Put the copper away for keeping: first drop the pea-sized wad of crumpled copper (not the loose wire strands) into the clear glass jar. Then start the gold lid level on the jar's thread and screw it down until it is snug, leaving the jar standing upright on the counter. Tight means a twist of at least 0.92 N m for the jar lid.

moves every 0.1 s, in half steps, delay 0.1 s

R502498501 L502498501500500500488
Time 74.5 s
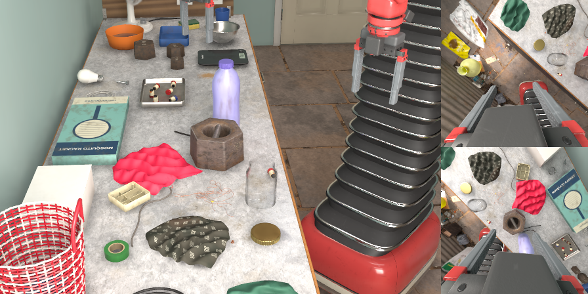C530 R487632623500600500426500567080e517570662 L586632529500600500426500567080e623570561

L484504501498506507500
L455516503496516516476
L420530506495524525500
L392542508494530529485
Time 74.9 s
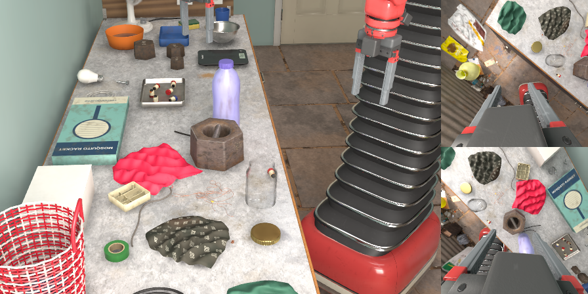C530 R487632623500600500426500567080e517570662 L582633529496600499429497571056e623571561

L375550509493532531500
R501498504e499498496 L364552508489532533488e448564508
Re499496496 L364552508487530533500e445574511
L364552508487530533491
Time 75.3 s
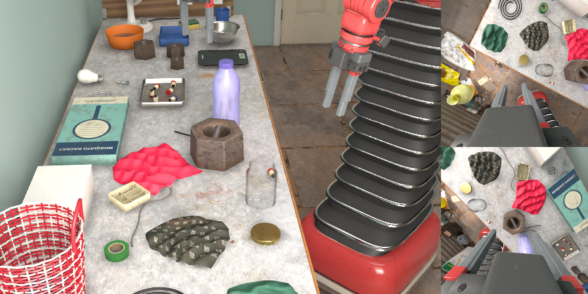C530 R487632623500600500426500567080e517570662 L562641530479598498444490582031e617578561

L364552508485530532500
L364552508483530532500
R502498501 L364552508481530533500
L366552508481528533500
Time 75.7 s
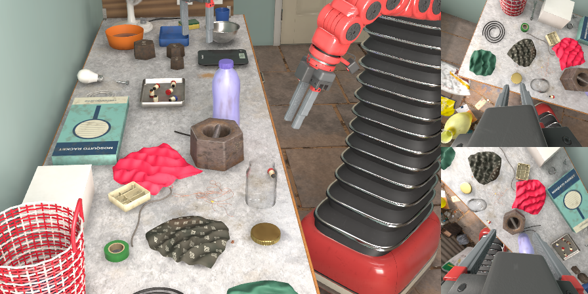C530 R487632623500600500426500567080e517570663 L540650531462592496461487591022e607588563

L371548508478526532500
L378542506476526532500
L395538507476524532500
L418532504476524530500
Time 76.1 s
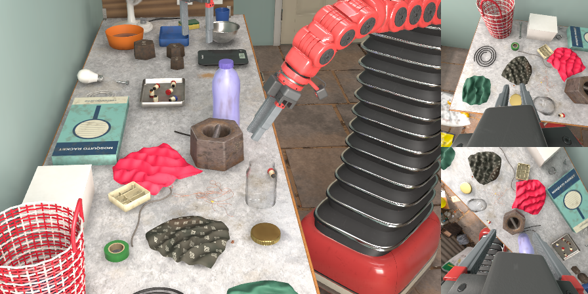C530 R487632623500600500426500567080e517570663 L518658532446584495478492597022e597596566

L444522502479518525500
L471510501
L489502499492504509500
hold
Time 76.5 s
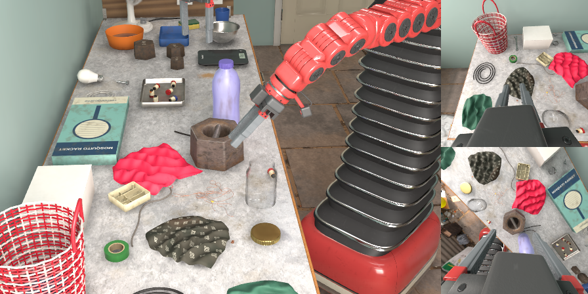C530 R487632623500600500426500567080e517570663 L509662533436576493488499599022e593605569

L503498503
hold
hold
hold
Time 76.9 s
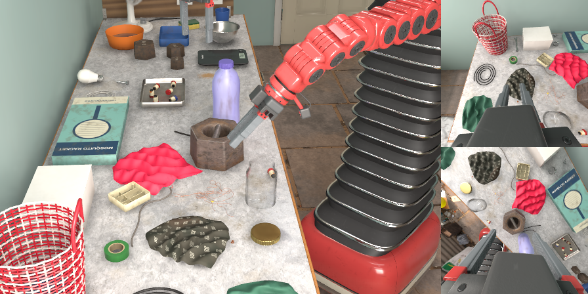C530 R487632623500600500426500567080e517570663 L509662533435576493489500599022e593607569

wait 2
L505496503
L507494504
L509494503
hold
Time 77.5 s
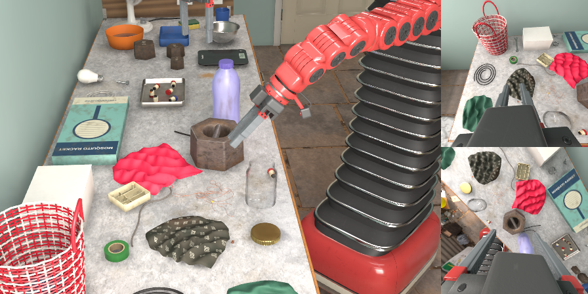C530 R487632623500600500426500567080e517570663 L509662533435576492489500599022e593607569

hold
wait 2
R502502501 L503502503
R502510501e498512494 L503510503e497504497
R502522501e498524494 L503522503e497516497
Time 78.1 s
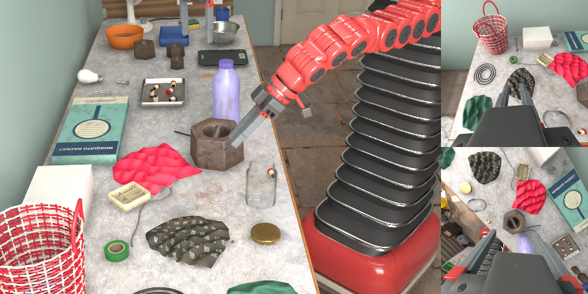C530 R487632623500600500426500567080e517570662 L510662533435576492488500599022e594609569

R502534501e498538494 L503534503e497528497
R502544501e498544494 L502544501e495536497
R502554501e499552496 L502554501e495542497
R502556501e499554496 L503556503e497546497
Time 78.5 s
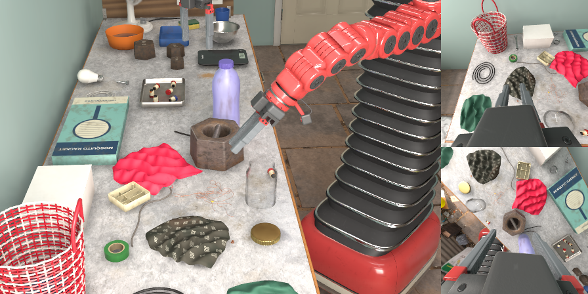C530 R487637623500600500426500567080e517575662 L510667533435576492488500599022e594614569

R502556501e499554496 L503556503e497546497
R502550501e500550494 L505550503e497544497
R502548501e500548494 L503548503e495544497
R502552501e501552496 L503552503e495548497
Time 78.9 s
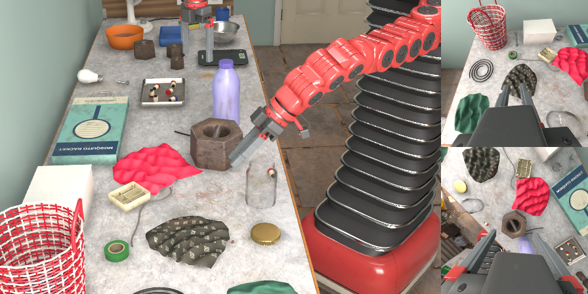C530 R487647623500600500426500567080e517584663 L509676533435575492488500599022e594622569

R502556501e501556496 L503554503e496550499
R502558501e499558496 L503556503e498552499
R502552501e498556494 L503552503e498548499
R502552501e498554494 L505554503e497548497
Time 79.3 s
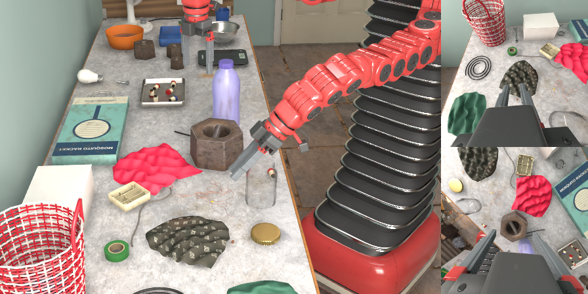C530 R487656623500600500426500567080e517593663 L509685533435576492489500599022e594631569

R502544501e500546494 L504544501e497540497
R502548501e501548496 L503548503e497544497
R502550501e501552496 L503550503e495546497
R502552501e501552496 L503552503e496548499
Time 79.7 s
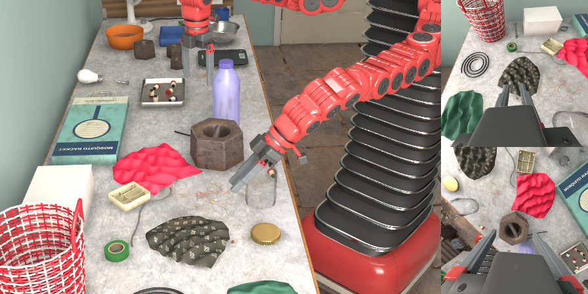C530 R487664623500600500426500567080e517602663 L510694533435575492489500599022e594640569

R502552501e499554496 L502552501e496548499
R502550501e499552496 L502550501e496546499
R502548501e499550496 L503548503e498542499
R502542501e500544494 L503542503e497538497
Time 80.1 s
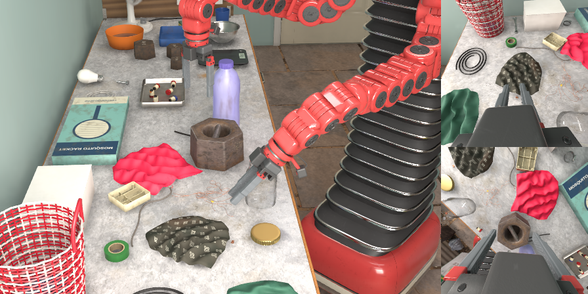C530 R487673623500600500426500567080e517611663 L509703533435576492489500599022e594649569

R502546501e500546494 L505546503e497542497
R502544501e501546496 L504544501e497542497
R502552499e501552496 L502550501e498546499
R502554501e499554496 L502552501e498548499
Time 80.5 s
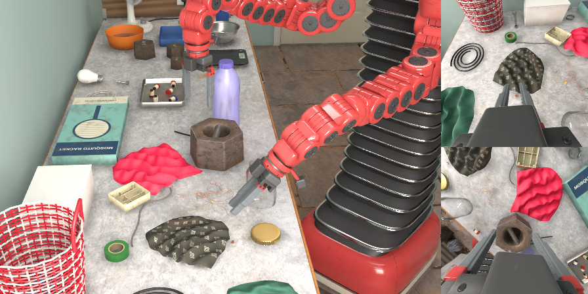C530 R487681623500600500426500567080e517619662 L510711533435576492489500599022e594657569

R502550501e499550496 L503548503e498546499
R502544501e499544496 L503544503e498540499
R502538501e501540496 L503540503e498536499
R502538501e500542494 L502540501e497538497
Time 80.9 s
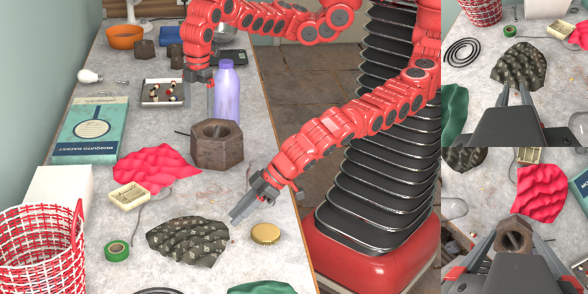C530 R487690623500600500426500567080e517627663 L510719533435575492489500599022e594665569

R502534501e500542494 L502534501e497540497
R502526499 L502526501e498532499
R502514499
hold
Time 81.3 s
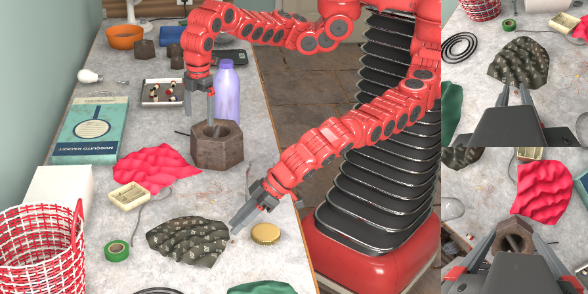C530 R487696623500600500426500567080e517634662 L510726533435576493488500599022e594672569

hold
R502500501
hold
hold
L501514504
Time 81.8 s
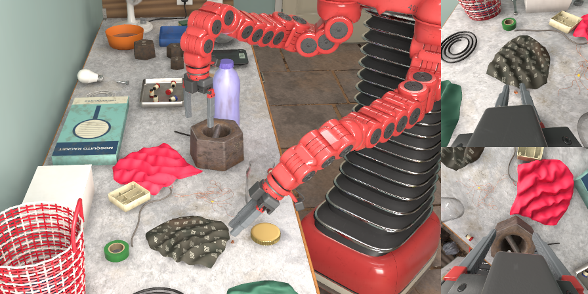C530 R487697623500600500426500567080e517634662 L510726533435576492489500599022e594673569

L501528502
L499540502
L501540502
L501530502
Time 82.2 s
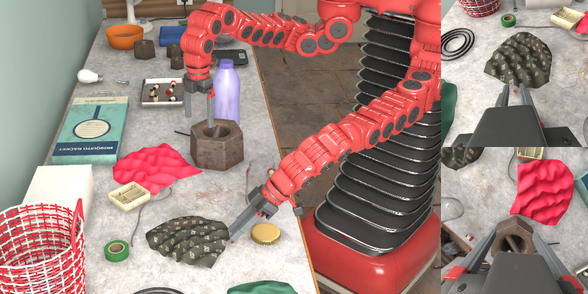C530 R487697623500600500426500567080e517635662 L509731533435576493489500599022e593674569

L501520504
hold
hold
hold
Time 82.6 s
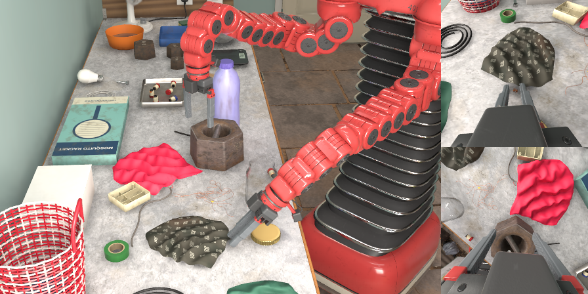C530 R487697623500600500426500567080e517635662 L509735533435575493489500599022e592674569

hold
hold
hold
L502498506
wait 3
L506500505
L506504505
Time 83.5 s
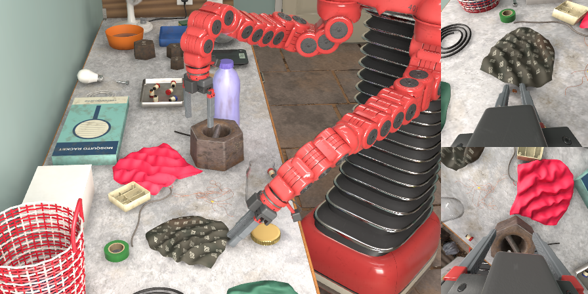C530 R487697623500600500426500567080e517635662 L508735533435576492489500599022e592674570

hold
hold
hold
hold
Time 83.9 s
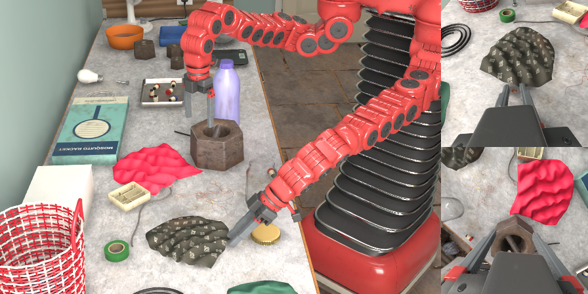C530 R487697623500600500426500567080e517635662 L509735533435575492489500599022e592675570

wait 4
L506500500500500500497
L506500500500500500509
hold
hold
hold
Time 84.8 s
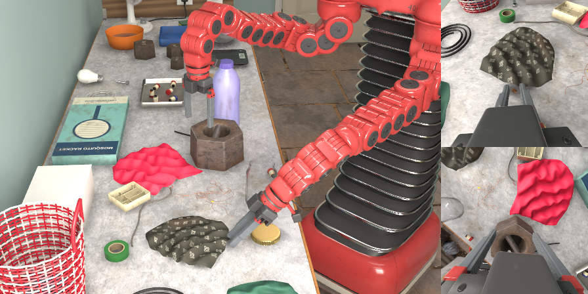C530 R487697623500600500426500567080e517635662 L509735533434575493489500599022e592676570

L505500503
L505500503499500498497
hold
hold
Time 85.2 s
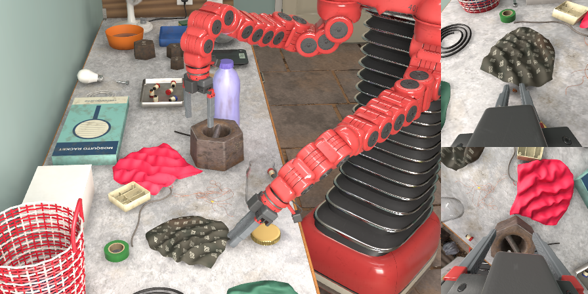C530 R487697623500600500426500567080e517635662 L509735533434575492489500599021e592676570

L505500503500500500496
hold
L504500501500500500497
hold
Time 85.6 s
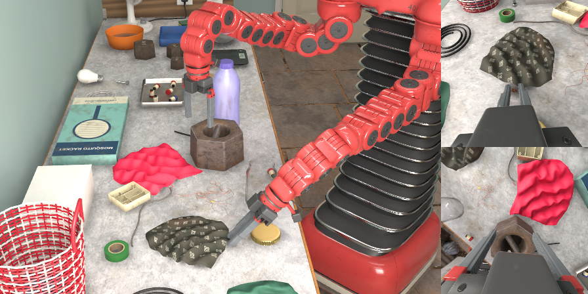C530 R487697623500600500426500567080e517635662 L509735533434575493489500599016e592675570

L505500503499500498497
hold
L505500503500500500497
hold
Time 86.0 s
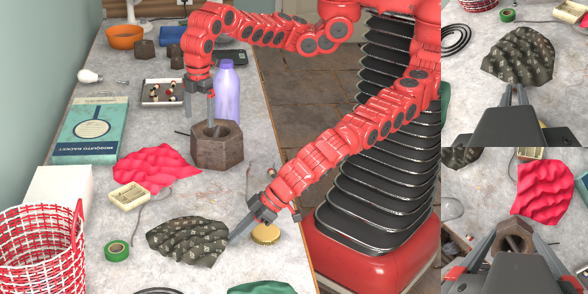C530 R487697623500600500426500567080e517635662 L509735533435575493489500599011e592674570

hold
hold
L503500503
hold
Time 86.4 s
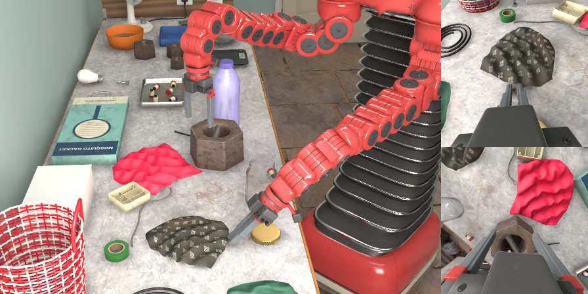C530 R487697623500600500426500567080e517635662 L509735533434575493489500599010e592675570

hold
hold
L507480508501500498500
L509458514503498495500
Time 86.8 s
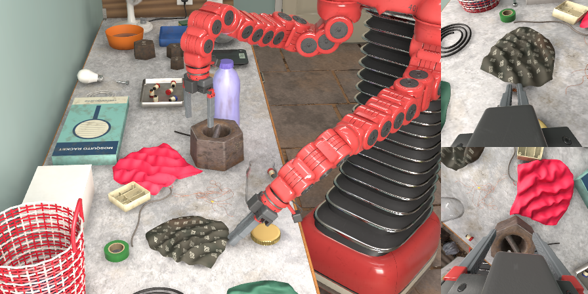C530 R487697623500600500426500567080e517635662 L509735533435575493489500599010e592675570

L513424521503494491500e510426497
Re499502496 L518404526506488486500e499390504
L522386531509486481500e493388511
L525374534509484476500e483414520
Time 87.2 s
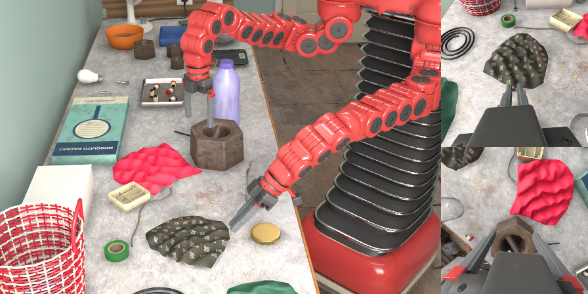C530 R487697623500600500426500567080e517635662 L510724536439579491485499599010e593666569

L528370544509484476500e485426526
L535380558509482476500e485430532
R502498501 L544404583509482476500e497438539
L551432604509482476500
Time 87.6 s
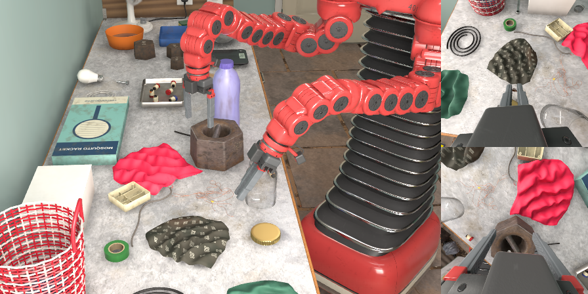C530 R487697623500600500426500567080e516635662 L514704543450586490475497597010e593652573

L558470620509482476500
L560496626509482476500
R502498499 L557510616508482477500
L551516604507482475500
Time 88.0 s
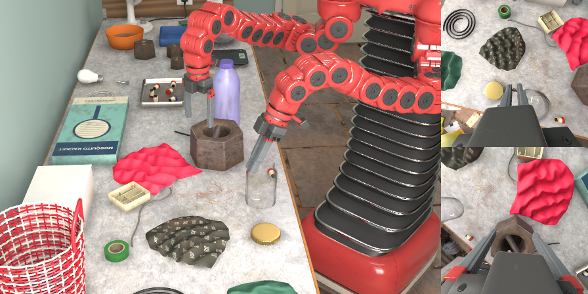C530 R487697624500600500426500567080e517635662 L523699562462592489464497593010e595649582

L542512581507482475500
L531508561507484475500
L522506537505488482500
hold
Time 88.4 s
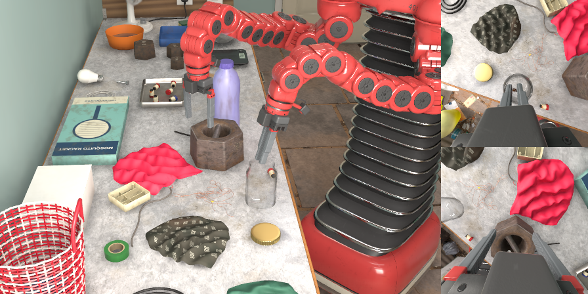C530 R487697623500600500426500567080e517635662 L530701575475596488455499589010e594649591

hold
L504498501
hold
hold
hold
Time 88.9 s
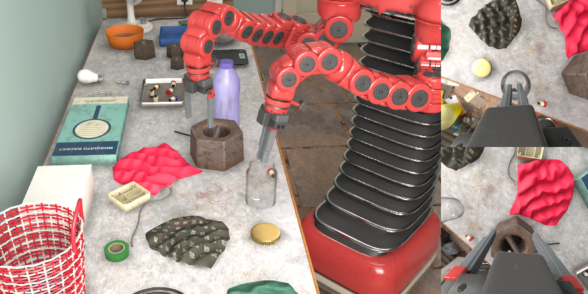C530 R487697623500600500426500567080e517635662 L530701576479597489453500588010e592648592

hold
L499500498
hold
hold
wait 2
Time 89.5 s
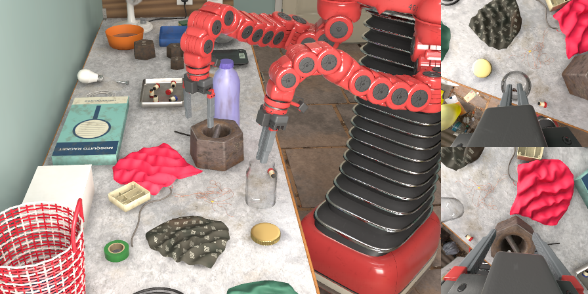C530 R487697623500600500426500567080e517635662 L530701576479597489453500588010e592648592

L504512501
L504524501500500500512
L504526501
L502514501
hold
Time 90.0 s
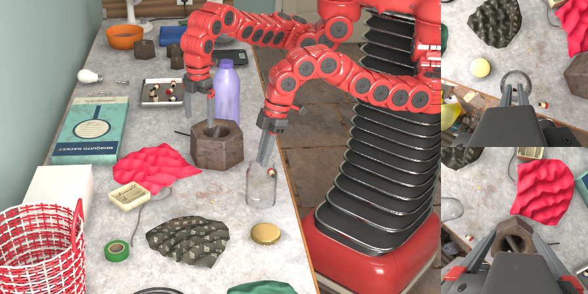C530 R487697623500600500426500567080e517635662 L530705576479597489453500588018e592650592

L501494502
L501480498
L501464491500498500500
L503452468500496500500
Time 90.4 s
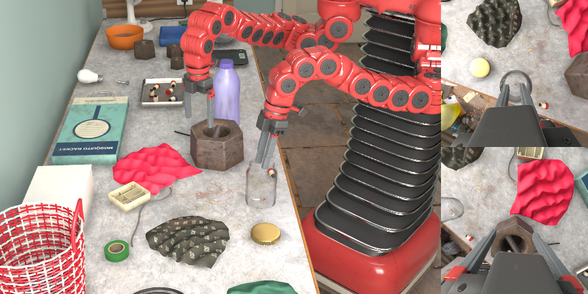C530 R487697623500600500426500567080e517635662 L530705576479597489453500588022e592650592

L506452439500492500521
L507464406501490498500
L508480383501490498540
L506496370502490499537e478464442
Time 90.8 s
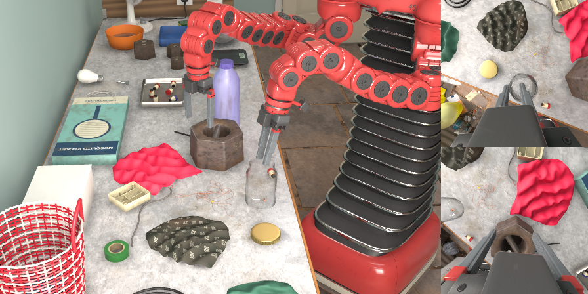C530 R487697623500600500426500567080e517635662 L531698568479597488450500587026e591644588

L509518372500490500539e475488451
L507554393500490500500e472532465
L508588418498488499500e474546477
L507616448498488499500e483572486
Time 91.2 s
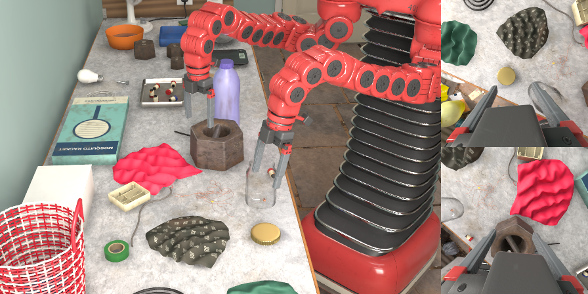C530 R487697623500600500426500567080e517635662 L531700547481598489446499584079e587640579

L507626469498488499500
L506618486498490499500
L502598493498490499500
L501574498498492499500
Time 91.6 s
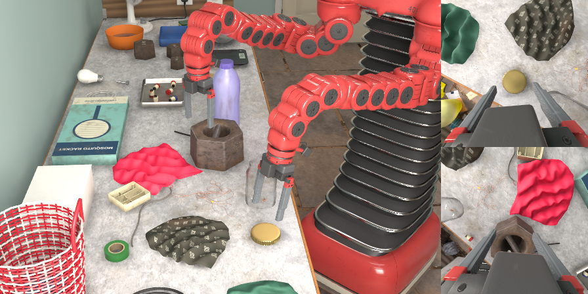C530 R487697623500600500426500568080e517635662 L532719540483598488440499580079e585652577

L502554499498492501500
L504532501
R502498501
hold
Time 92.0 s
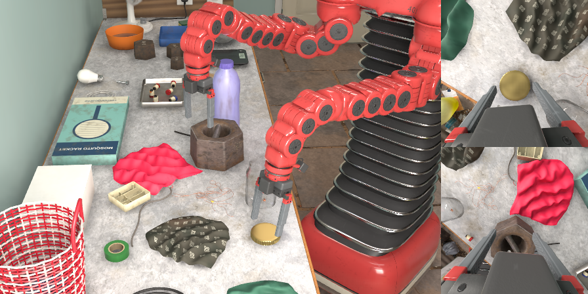C530 R487697623500600500426500567080e517635662 L532730540484598487437500577079e584658577

hold
hold
hold
L501506502
L501516502
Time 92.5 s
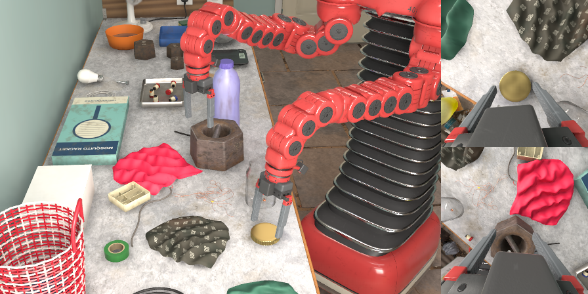C530 R487697624500600500426500567080e517635662 L532730540484598487436500577079e584659577

L499524504
L501524502
L501518502
L504514501e493520504
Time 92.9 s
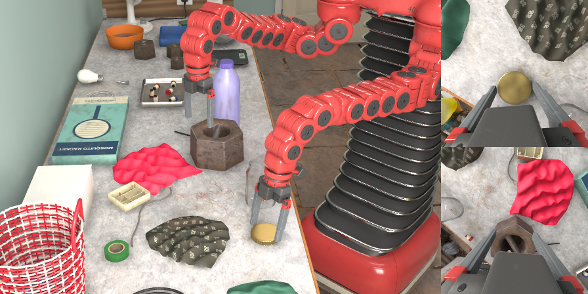C530 R487697624500600500426500567080e517635662 L531734540484598487437500577079e583660577

Le497518505
hold
R502498501
L502498501500500500460
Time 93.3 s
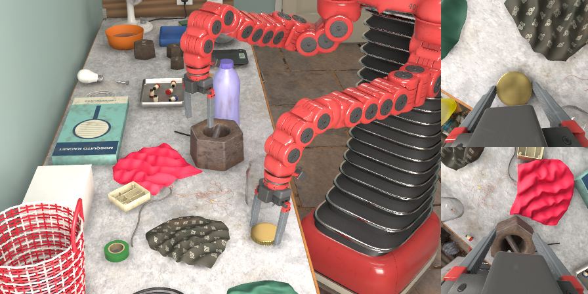C530 R487697623500600500426500567080e517635662 L531736540484598487437500577079e583663578

L502496501500500500460e493494498
L503496503500500500460e496496499
L506498505500500500490e500508500
L504498501500500500490e500498500
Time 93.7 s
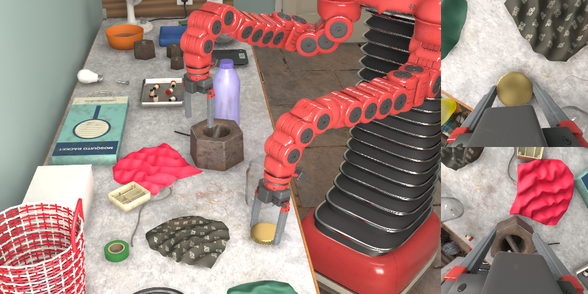C530 R487697624500600500426500567080e517635662 L531736540484598487437500577076e582663578

L502496501500500500490e495492497
L502494501e498490499
L505478503500500500500e498486501
L505464503e499476498
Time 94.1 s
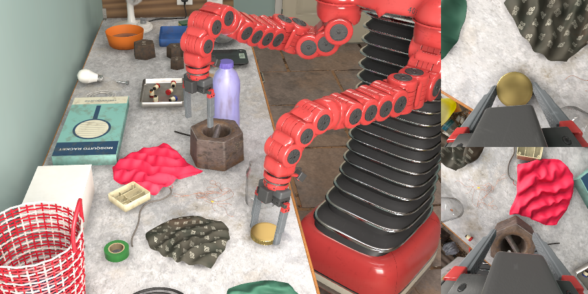C530 R487697624500600500426500568080e517635662 L531736540484598487437500577076e582664578

L505464503e499480498
L505478503e499484496
hold
hold
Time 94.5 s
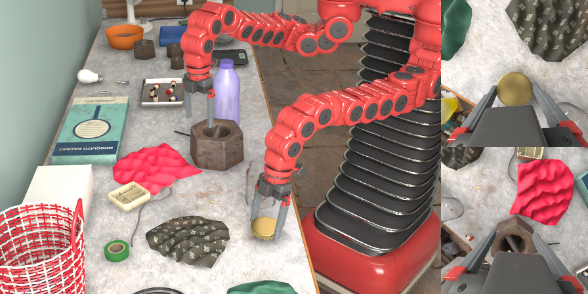C530 R487697623500600500426500567080e517634662 L531731540484598487437500577076e583662578

hold
hold
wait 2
L505496503
hold
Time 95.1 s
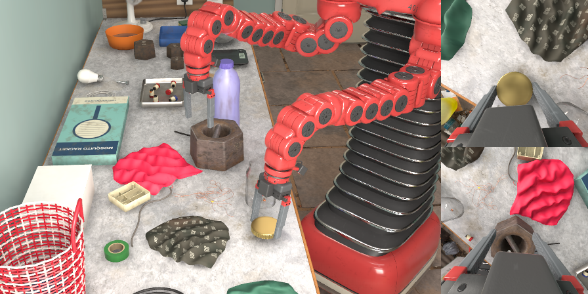C530 R487697623500600500426500567080e517634662 L531731540484598487437500577076e583662578

hold
hold
hold
R502494501 L502494501
R502484501e499488496 L502486501e498480499
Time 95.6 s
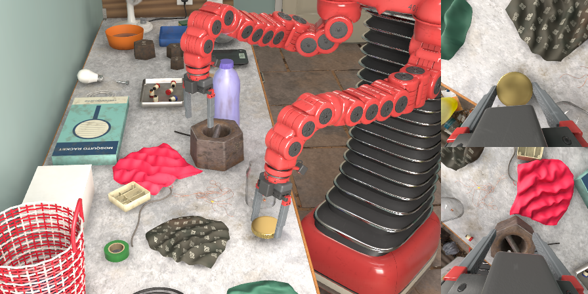C530 R487697623500600500426500567080e517634662 L532731540484598487437500577076e583662578

R502470499e499474496 L502470501e498464499
R502454499e498456494 L502454501e498446499
R502438499e499440496 L502438501e498432499
R502426501e500430494 L502426501e497424497
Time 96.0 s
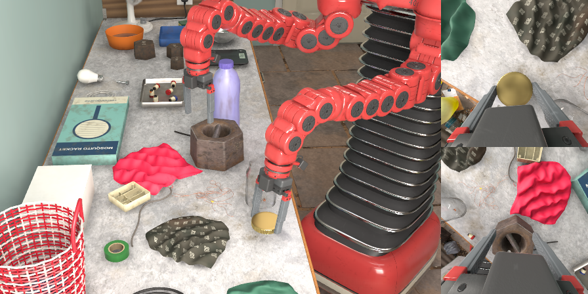C530 R487692623500600500426500567080e517631662 L531726540484598487437500577076e583659578

R502432501e499434496 L502432501e498430499
R502436501e500438494 L504434501e497432497
R504444499e500446494 L505444503e498438499
R502448499e498450494 L503448503e498440499
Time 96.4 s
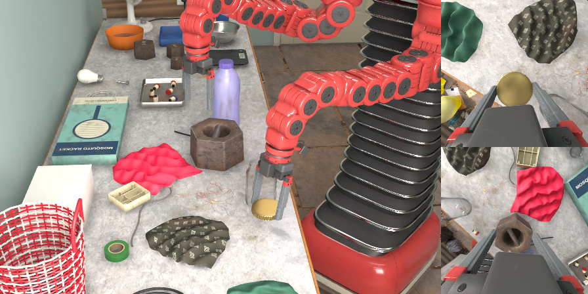C530 R487681624500600500426500567080e517621662 L531715540484598487437500577076e583648578

R502446501e499448496 L504446501e498438499
R502446501e499446496 L502446501e498438499
R502444501e499442498 L502444501e496436499
R504442501e501442496 L503442503e498436499
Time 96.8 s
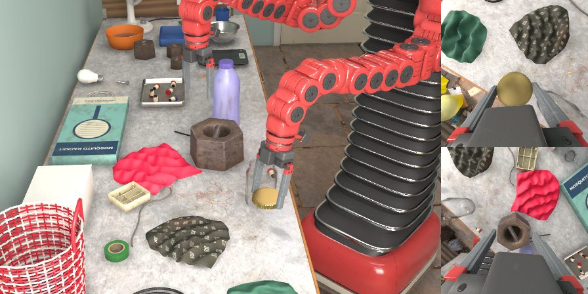C530 R487673623500600500426500567080e517612662 L531707540484598487437500577076e583640578

R502446501e499446496 L504446501e496440499
R502448501e499450496 L504448501e498442499
R502458499e499454496 L502458501e498446499
R502472499 L502470501e496456499
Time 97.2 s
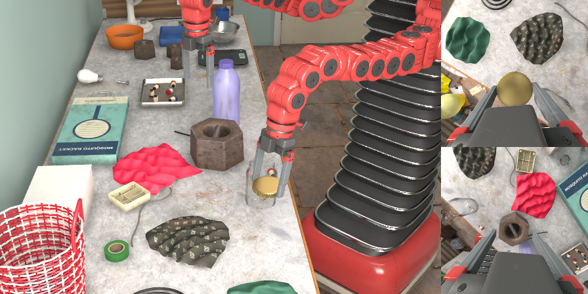C530 R487664623500600500426500567080e517604662 L531698540484598487437500577076e583631578

Le497472497
R502492501
hold
hold
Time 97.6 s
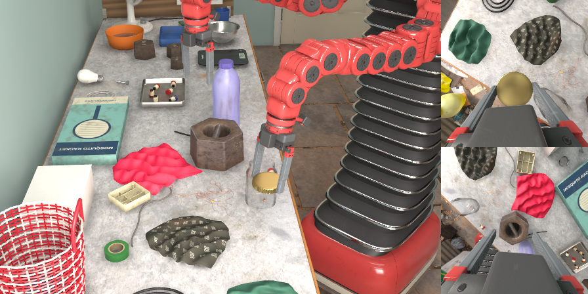C530 R487662623500600500426500567080e517600662 L531696540484598487437500577076e583627578

hold
L505498503
R499500496497496503500 L506498505500498500500
R487512471486484510500 L505498515500488500500
R475522445473468521500 L504498528502476499500
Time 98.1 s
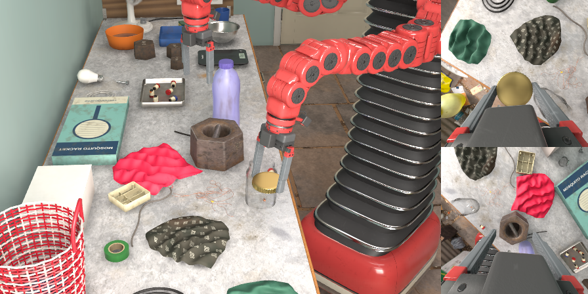C530 R487662623500600500426500567080e517600662 L531696540484598487436500577076e583627578

R470530423462456526500 L503498537502468499500
R475530418456452528500 L502500539503468497500
R488524428459460523500 L501498531503472497500
R498514444464468517500 L501498523502478499500
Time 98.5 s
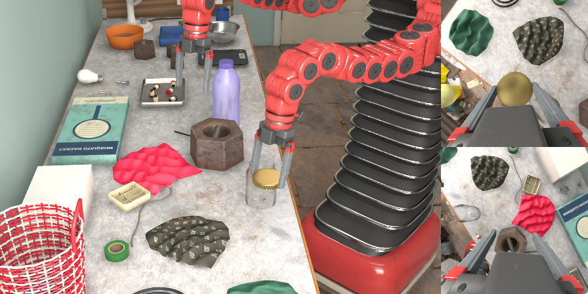C530 R483667613490598483414501551080e517608665 L532696545486598486426499567076e582634582

R505510455471474513500 L501498518502482499500
R509508460474476510500e512568507 L503498518500486500500e493500504
R510504459474476510500e522590485 L503500518501486498500e489498512
R515506462473480508500e535610464 L503500518502486499500e490502514
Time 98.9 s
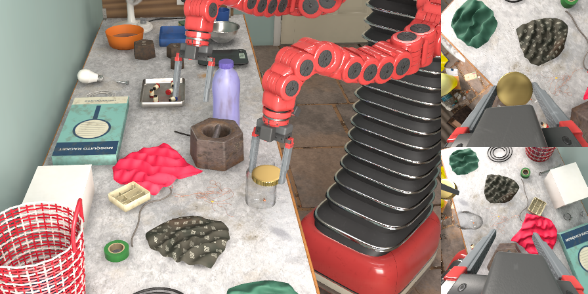C530 R482669604487592464406500535080e519617669 L532696548489598485418499558076e581635585

R519512467475480506500e543604457 L503500518502484499500e491508513
R524518470475482506500e545590461 L501498518500484500500
R529518470475480506500e542576468 L501496516500484500500
R543518464470478505500e556578464 L500494521500480500500
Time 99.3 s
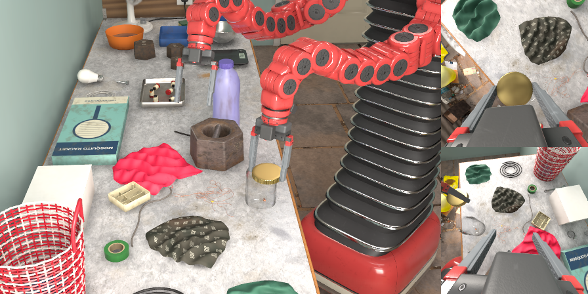C530 R484670598488585449403500524080e525633663 L532697551490598485414499551076e580637588

R560518458462474505500e567586459 L502496527499476498500
R581524458459474504500e583598451 L502498533499470498500
R594530465459476504500e585604457 L503500537499468498500e487500519
R607534473463480503500e594604467 L503500537500468500500e487508527
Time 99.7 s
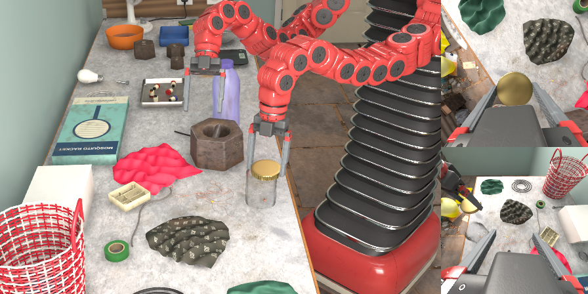C530 R492673592494573432401501510080e536647657 L532696555493598484408500539076e578638591

R615538479463486503500e607594475 L503500537500468500500e487508527
R620544490467492502500e623588485 L501500537500466500500e483510532
R621552500471498501500e635588496 L503502537499464498500
R617560508475506501500 L503504537499464498500
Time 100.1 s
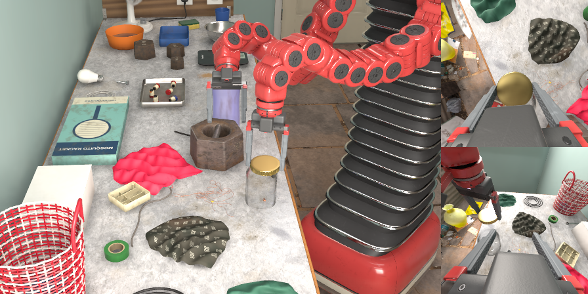C530 R509679589499556417400500502080e553663652 L531697561496598483402500522076e576640597

R609570515479512500500e644594527 L504504539498466499500
R599578522482518501500e645594543 L501504537498466499500e491502524
R587586530485522500500e647588555 L501504537498466501500e494498521
R575590533488526502500 L500506535498466501500e498492515
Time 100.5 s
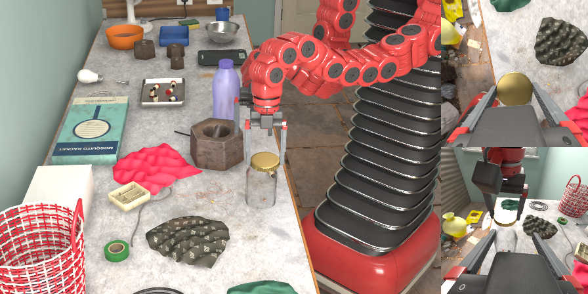C530 R527690591493544411400500507080e577678655 L532698567500598482400501501076e574641602

R559596536492530500500 L501508537498466501500e498496520
R547598536492532502500 L502508535496464501500e495496516
R533598538494534502500 L500508535496464501500e494498521
R522580531496530501500 L501506529496472501500e495500518
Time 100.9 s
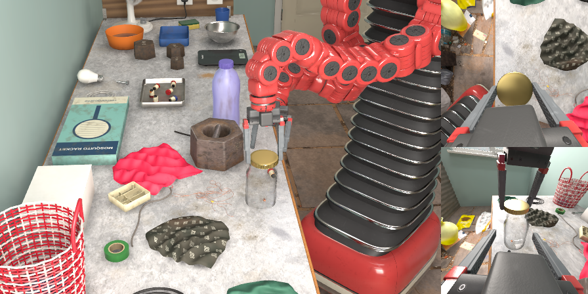C530 R537706596480539410403500522080e600688665 L532699573504598481402501482076e573641605

R512550519 L501502518498482501500
hold
hold
hold
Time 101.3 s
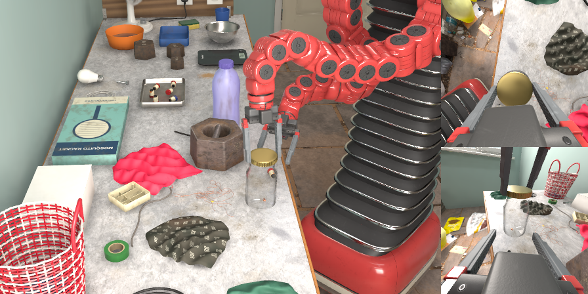C530 R540716600468537413406500534080e610692671 L532700576506598480405500469076e572641608

R502498501
R501498498 L502500501
R495498483 L500504500
R488498466 L498510499e501494489
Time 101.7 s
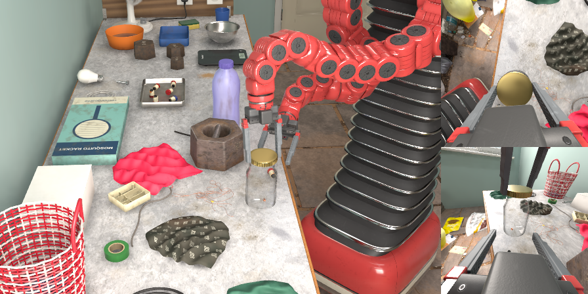C530 R540716600468537413406500535080e611692671 L532701576506598480405500469076e572641608

R483496451
R484496446
R483498445
R484498448
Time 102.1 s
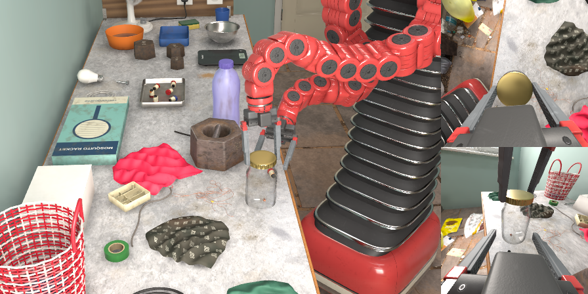C530 R537716592468537413406500535080e608692667 L531702576506598480405500469076e572640607

R485498452
R488498460
R492496475
R498498488
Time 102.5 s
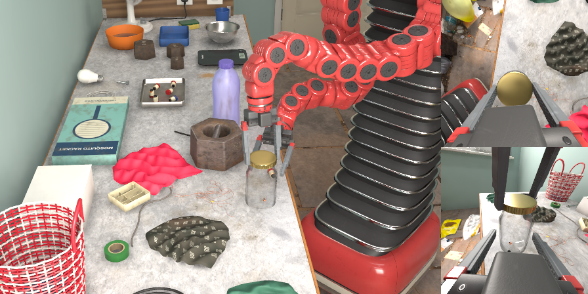C530 R534716584468537413406500535080e603692662 L531702576506598480405500469076e573640607

hold
hold
L502498501
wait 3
R504496501
hold
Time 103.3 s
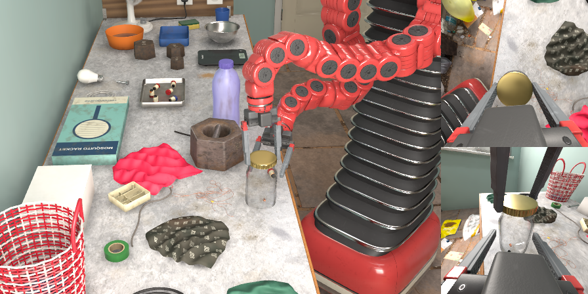C530 R534716583468537413406500535080e603692661 L531702576506598480405500469076e573640607

hold
hold
L501500502
L501504502e501492491
L501508502e502490487
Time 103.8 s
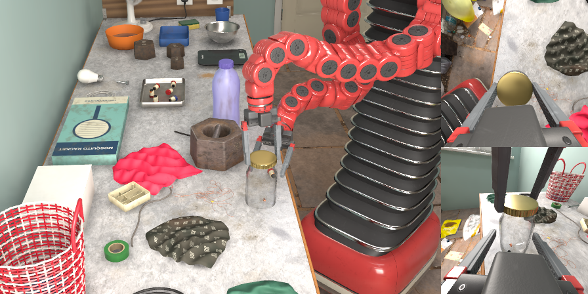C530 R534716583468537413406500535080e603692661 L531702576506598480405500469076e573640607

L502510501e504492486
L502510499e505494488
L501510502e505492490
L502512501e502492487
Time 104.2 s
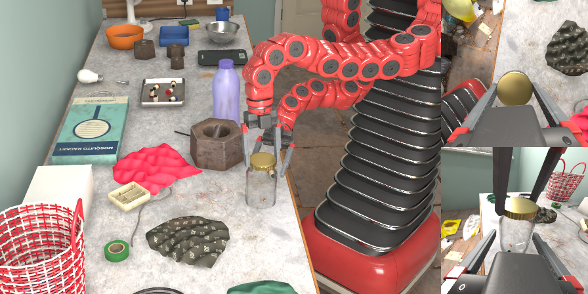C530 R534716583468537413406500535080e603692661 L531704576506598480405500469076e573639606

L502514501e502490487
hold
hold
hold
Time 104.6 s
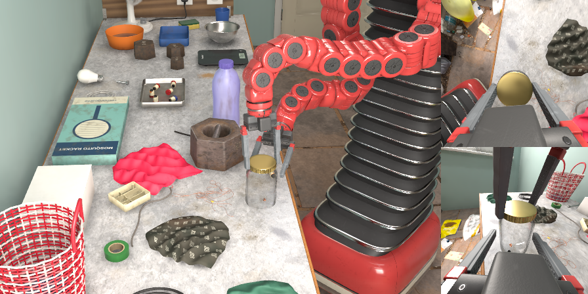C530 R534716583468537413406500535080e603692661 L531706576507598479405500469076e574638604

hold
hold
L501496502502500499514e498484492
Le498486492
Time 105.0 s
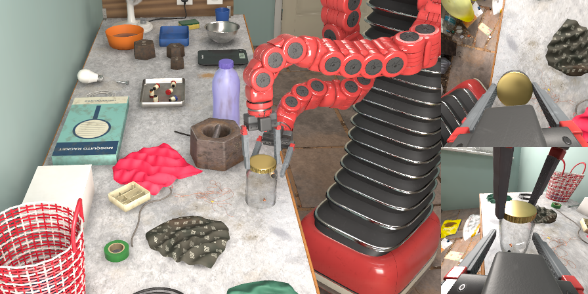C530 R534716583468537413406500535080e603692661 L531706576507598480405500469076e574637604

hold
hold
L502498501502500501500
L503498503510500505500e509492476
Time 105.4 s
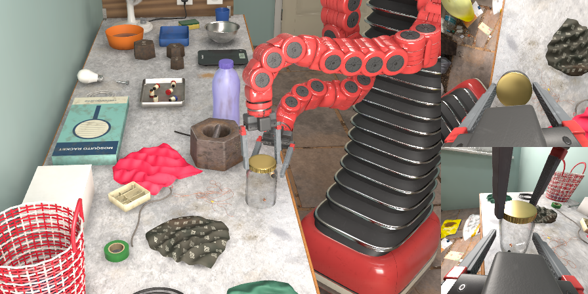C530 R534716583468537413406500535080e603692661 L531705576507598480405500469080e574636603

L503500503521500508500e516484457
L503500503530500510500e518474442
L501498504533494511500e515480441
L499494502524464511500e513480452
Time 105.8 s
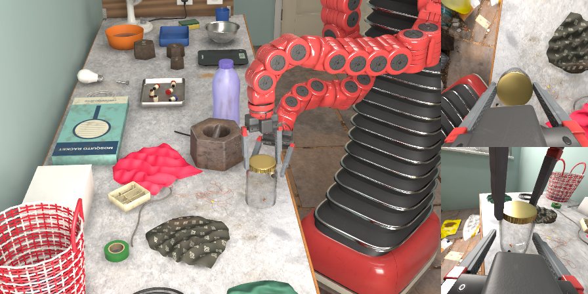C530 R534716583468537413406500535080e603692661 L531706577504599489405500469080e576634598

L499494504513428509500e508482470
L501496504504400505500
L503498503500388500500e498502499
L502498501500386500500e497496497
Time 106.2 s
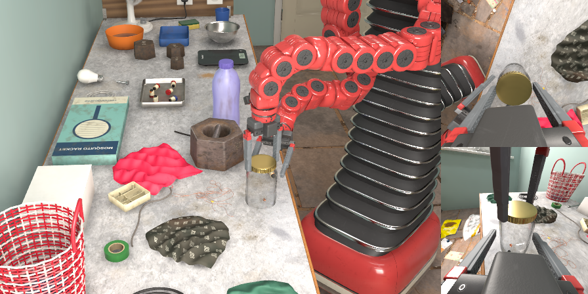C530 R534716583468537413406500535080e603692661 L531705577500600500419500442080e578631592

L502500501500378500500e497496497
L502496499500380500460
L502498501500410500460
L502498501500452500460
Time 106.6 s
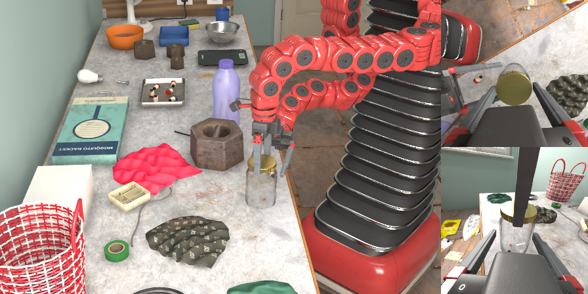C530 R534716583468537413406500535080e603692661 L531706577500600500473500404080e578631592

L501500502500482500490
L502500501500496500490
L502500501500500500490e497492497
R499498498 L502502501500506500500e498478494
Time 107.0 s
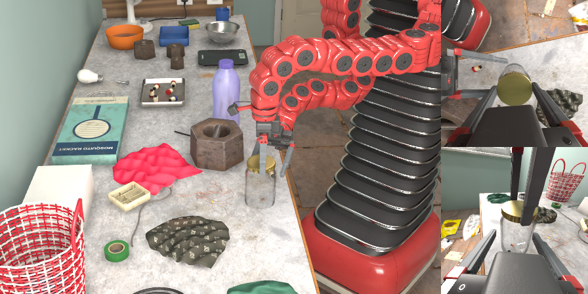C530 R534716583468537413406500535080e603692661 L531705577500600500494500400075e578633593

R493500492 L502504499500522500500e496464493
R489502485 L502504499500546500500
R488502481 L502504501502580499500
R492500481 L502504506502608499500
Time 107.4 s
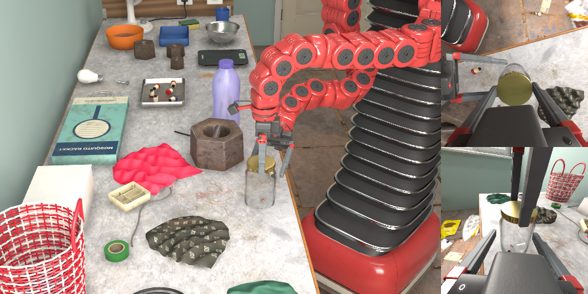C530 R534716583468537413406500535080e602692660 L531706577500600499485499401075e578629592

R496498487 L503504510502626499500
R499496490 L503504510502634499500
L501504510502636499500
L501504510502636499500
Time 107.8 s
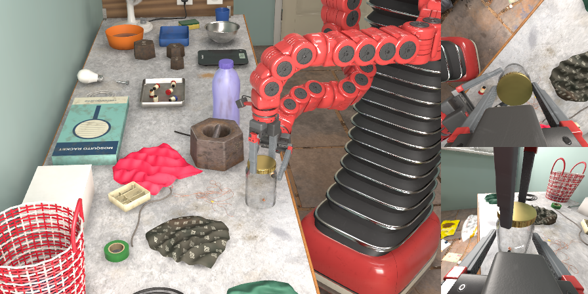C530 R532717580467538413407500536080e601692659 L531706576500600499429499429075e578627592

L501504510501636498500
L504504511501636498500
L504504511501636498500
L504506511501634498500
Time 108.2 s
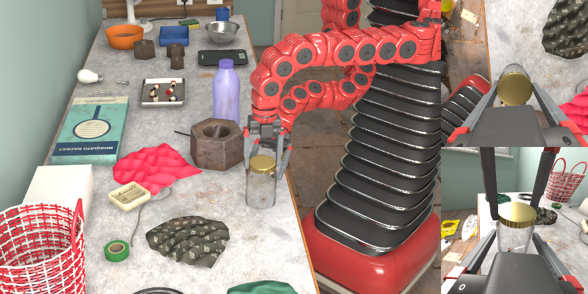C530 R532717580467538413406500535080e601692659 L531706576499600499400499497075e578627592

L505506509501634498500
L505506509501634498500
L505506509501636496500
L505506509501636496500
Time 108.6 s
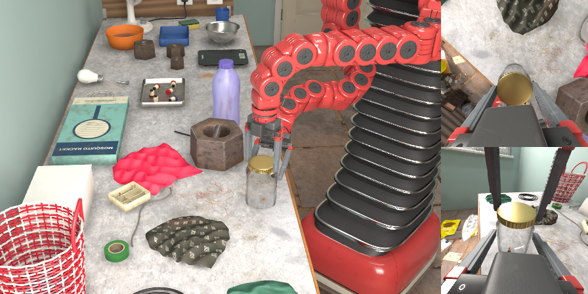C530 R532716580468538413406500535080e601692659 L531706576498600499424499565075e578627592

L505506509501636496500
L507506508501636498500
R496496493 L507504508499636498500
R495496491 L507504508499634498500
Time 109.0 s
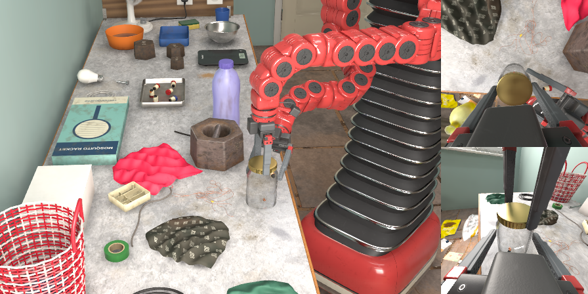C530 R533716580468538413406500534080e600692659 L531706577499600500489500599075e578627592

R493496490 L507504508499634498500
R493496490 L505506511501634498500
L505506511501632498500
R493496492 L505506511501628498500
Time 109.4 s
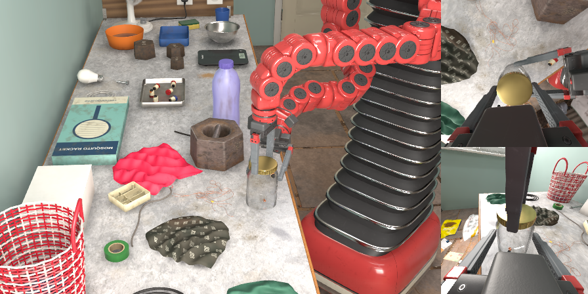C530 R533716579469538413406500534080e600692659 L531706576499600499559501580075e578627592

L505504511501614498500
L505504511501602498500
L505504511502588499500
L505504511502582499500
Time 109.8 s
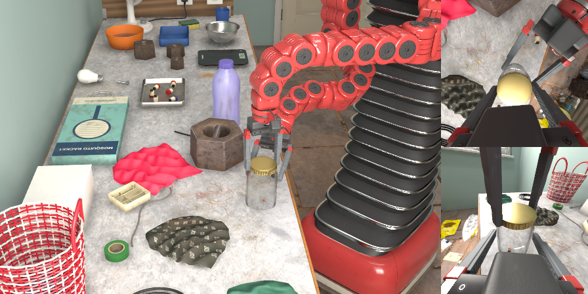C530 R532716579468538413406500535080e600692658 L531706576500600499596501529075e578627592

L505504511503574497500
L507504510503564497500
L507504510503548497500
hold
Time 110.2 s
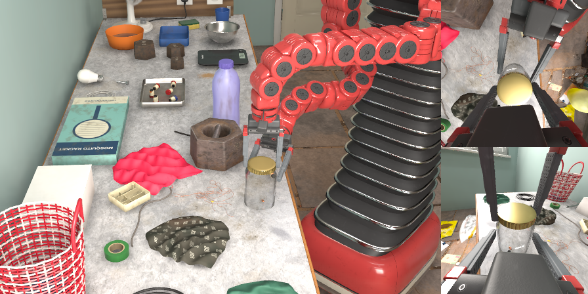C530 R532716579465538414407500538080e602691658 L531706577499600499600501494075e578627592

hold
hold
R500498494
R502498501 L507504508503508495500
R505498509 L507504508503502497500
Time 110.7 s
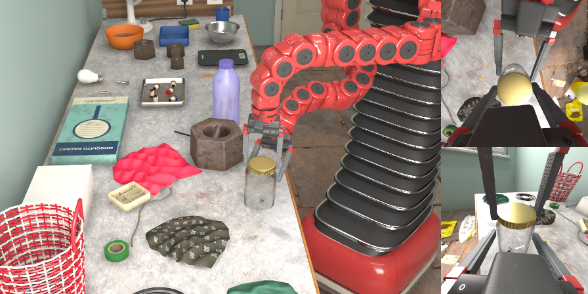C530 R532716579464538414408500539080e602691658 L531706577498600499599501486075e578627592

R508498519 L506504506503500497500
R511496528 L506504505
R514496538
R517496547
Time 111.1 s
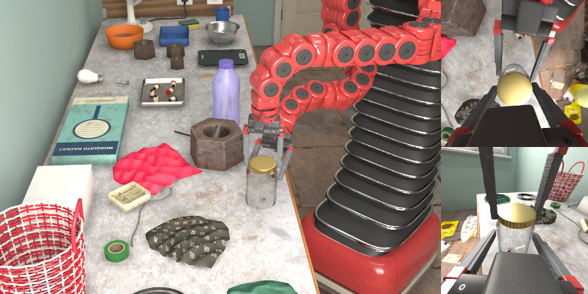C530 R533717581466537414407501537080e602692660 L531706578500600501599500487075e578627592

R520496557
R520496557e521502529
R516500537
hold
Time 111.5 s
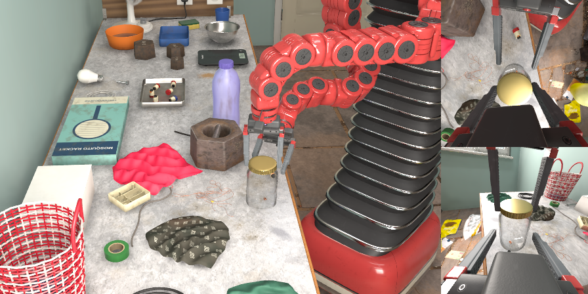C530 R536716589468537413406501535080e605692664 L532706577501600500599499486075e577627592

hold
R501498502
hold
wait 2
R505494511 L502498501499502502514
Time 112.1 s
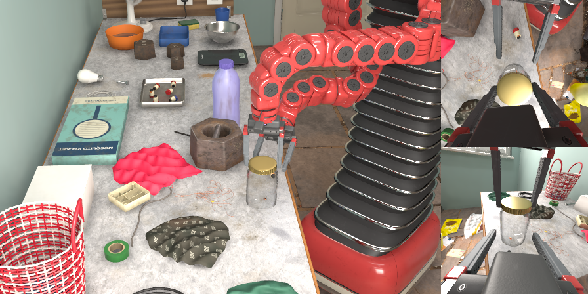C530 R536716591468537413406500535080e606692665 L532706577501600501599499486075e577628592

R509492522 L505496503
R514490531 L505494503
R516488537 L503490503
R516486539 L501476502500500500500
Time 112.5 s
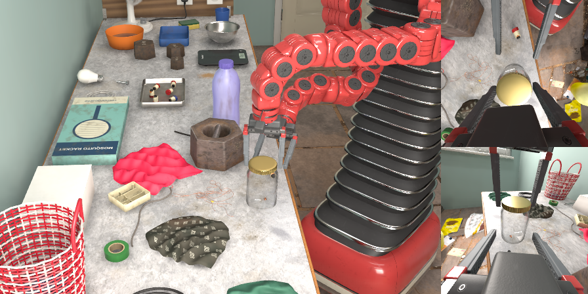C530 R538715594468538413406500535080e608692667 L532706577500600500599500485080e578627592

R517488541e515504529 L502462499
R514488538e512510532 L509446487
R512488534e508514533 L518440469
R509492522 L532450446
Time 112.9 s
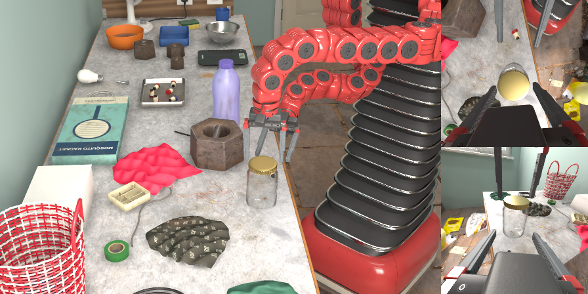C530 R540714601468538413406500535080e610692672 L532700577500600500599500486080e579625591

L540468433
R504498505 L541482431
L536490439
L523494459
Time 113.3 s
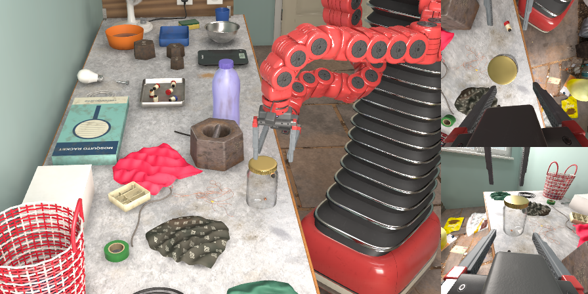C530 R541713603468537413406500535080e611693675 L538695566500600500599500485080e583622585

hold
hold
hold
hold
hold
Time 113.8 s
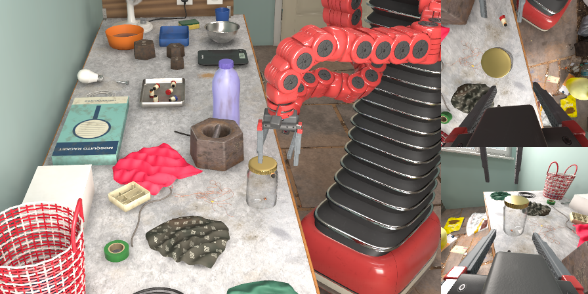C530 R541713603468537413406500535080e611693675 L540695562500600500599500485080e585621582

hold
hold
hold
L502496501
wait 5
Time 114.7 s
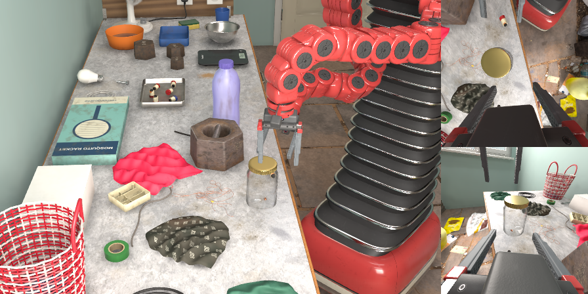C530 R541713603468537413406500535080e611693675 L540695562500600500599500486080e585621582

hold
hold
hold
hold
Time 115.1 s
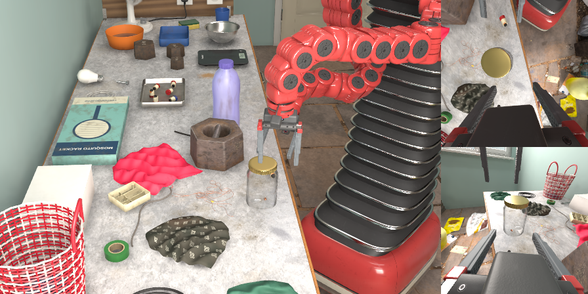C530 R541713603468537413406500535080e611693675 L540695562500600500599500485080e585621582

done
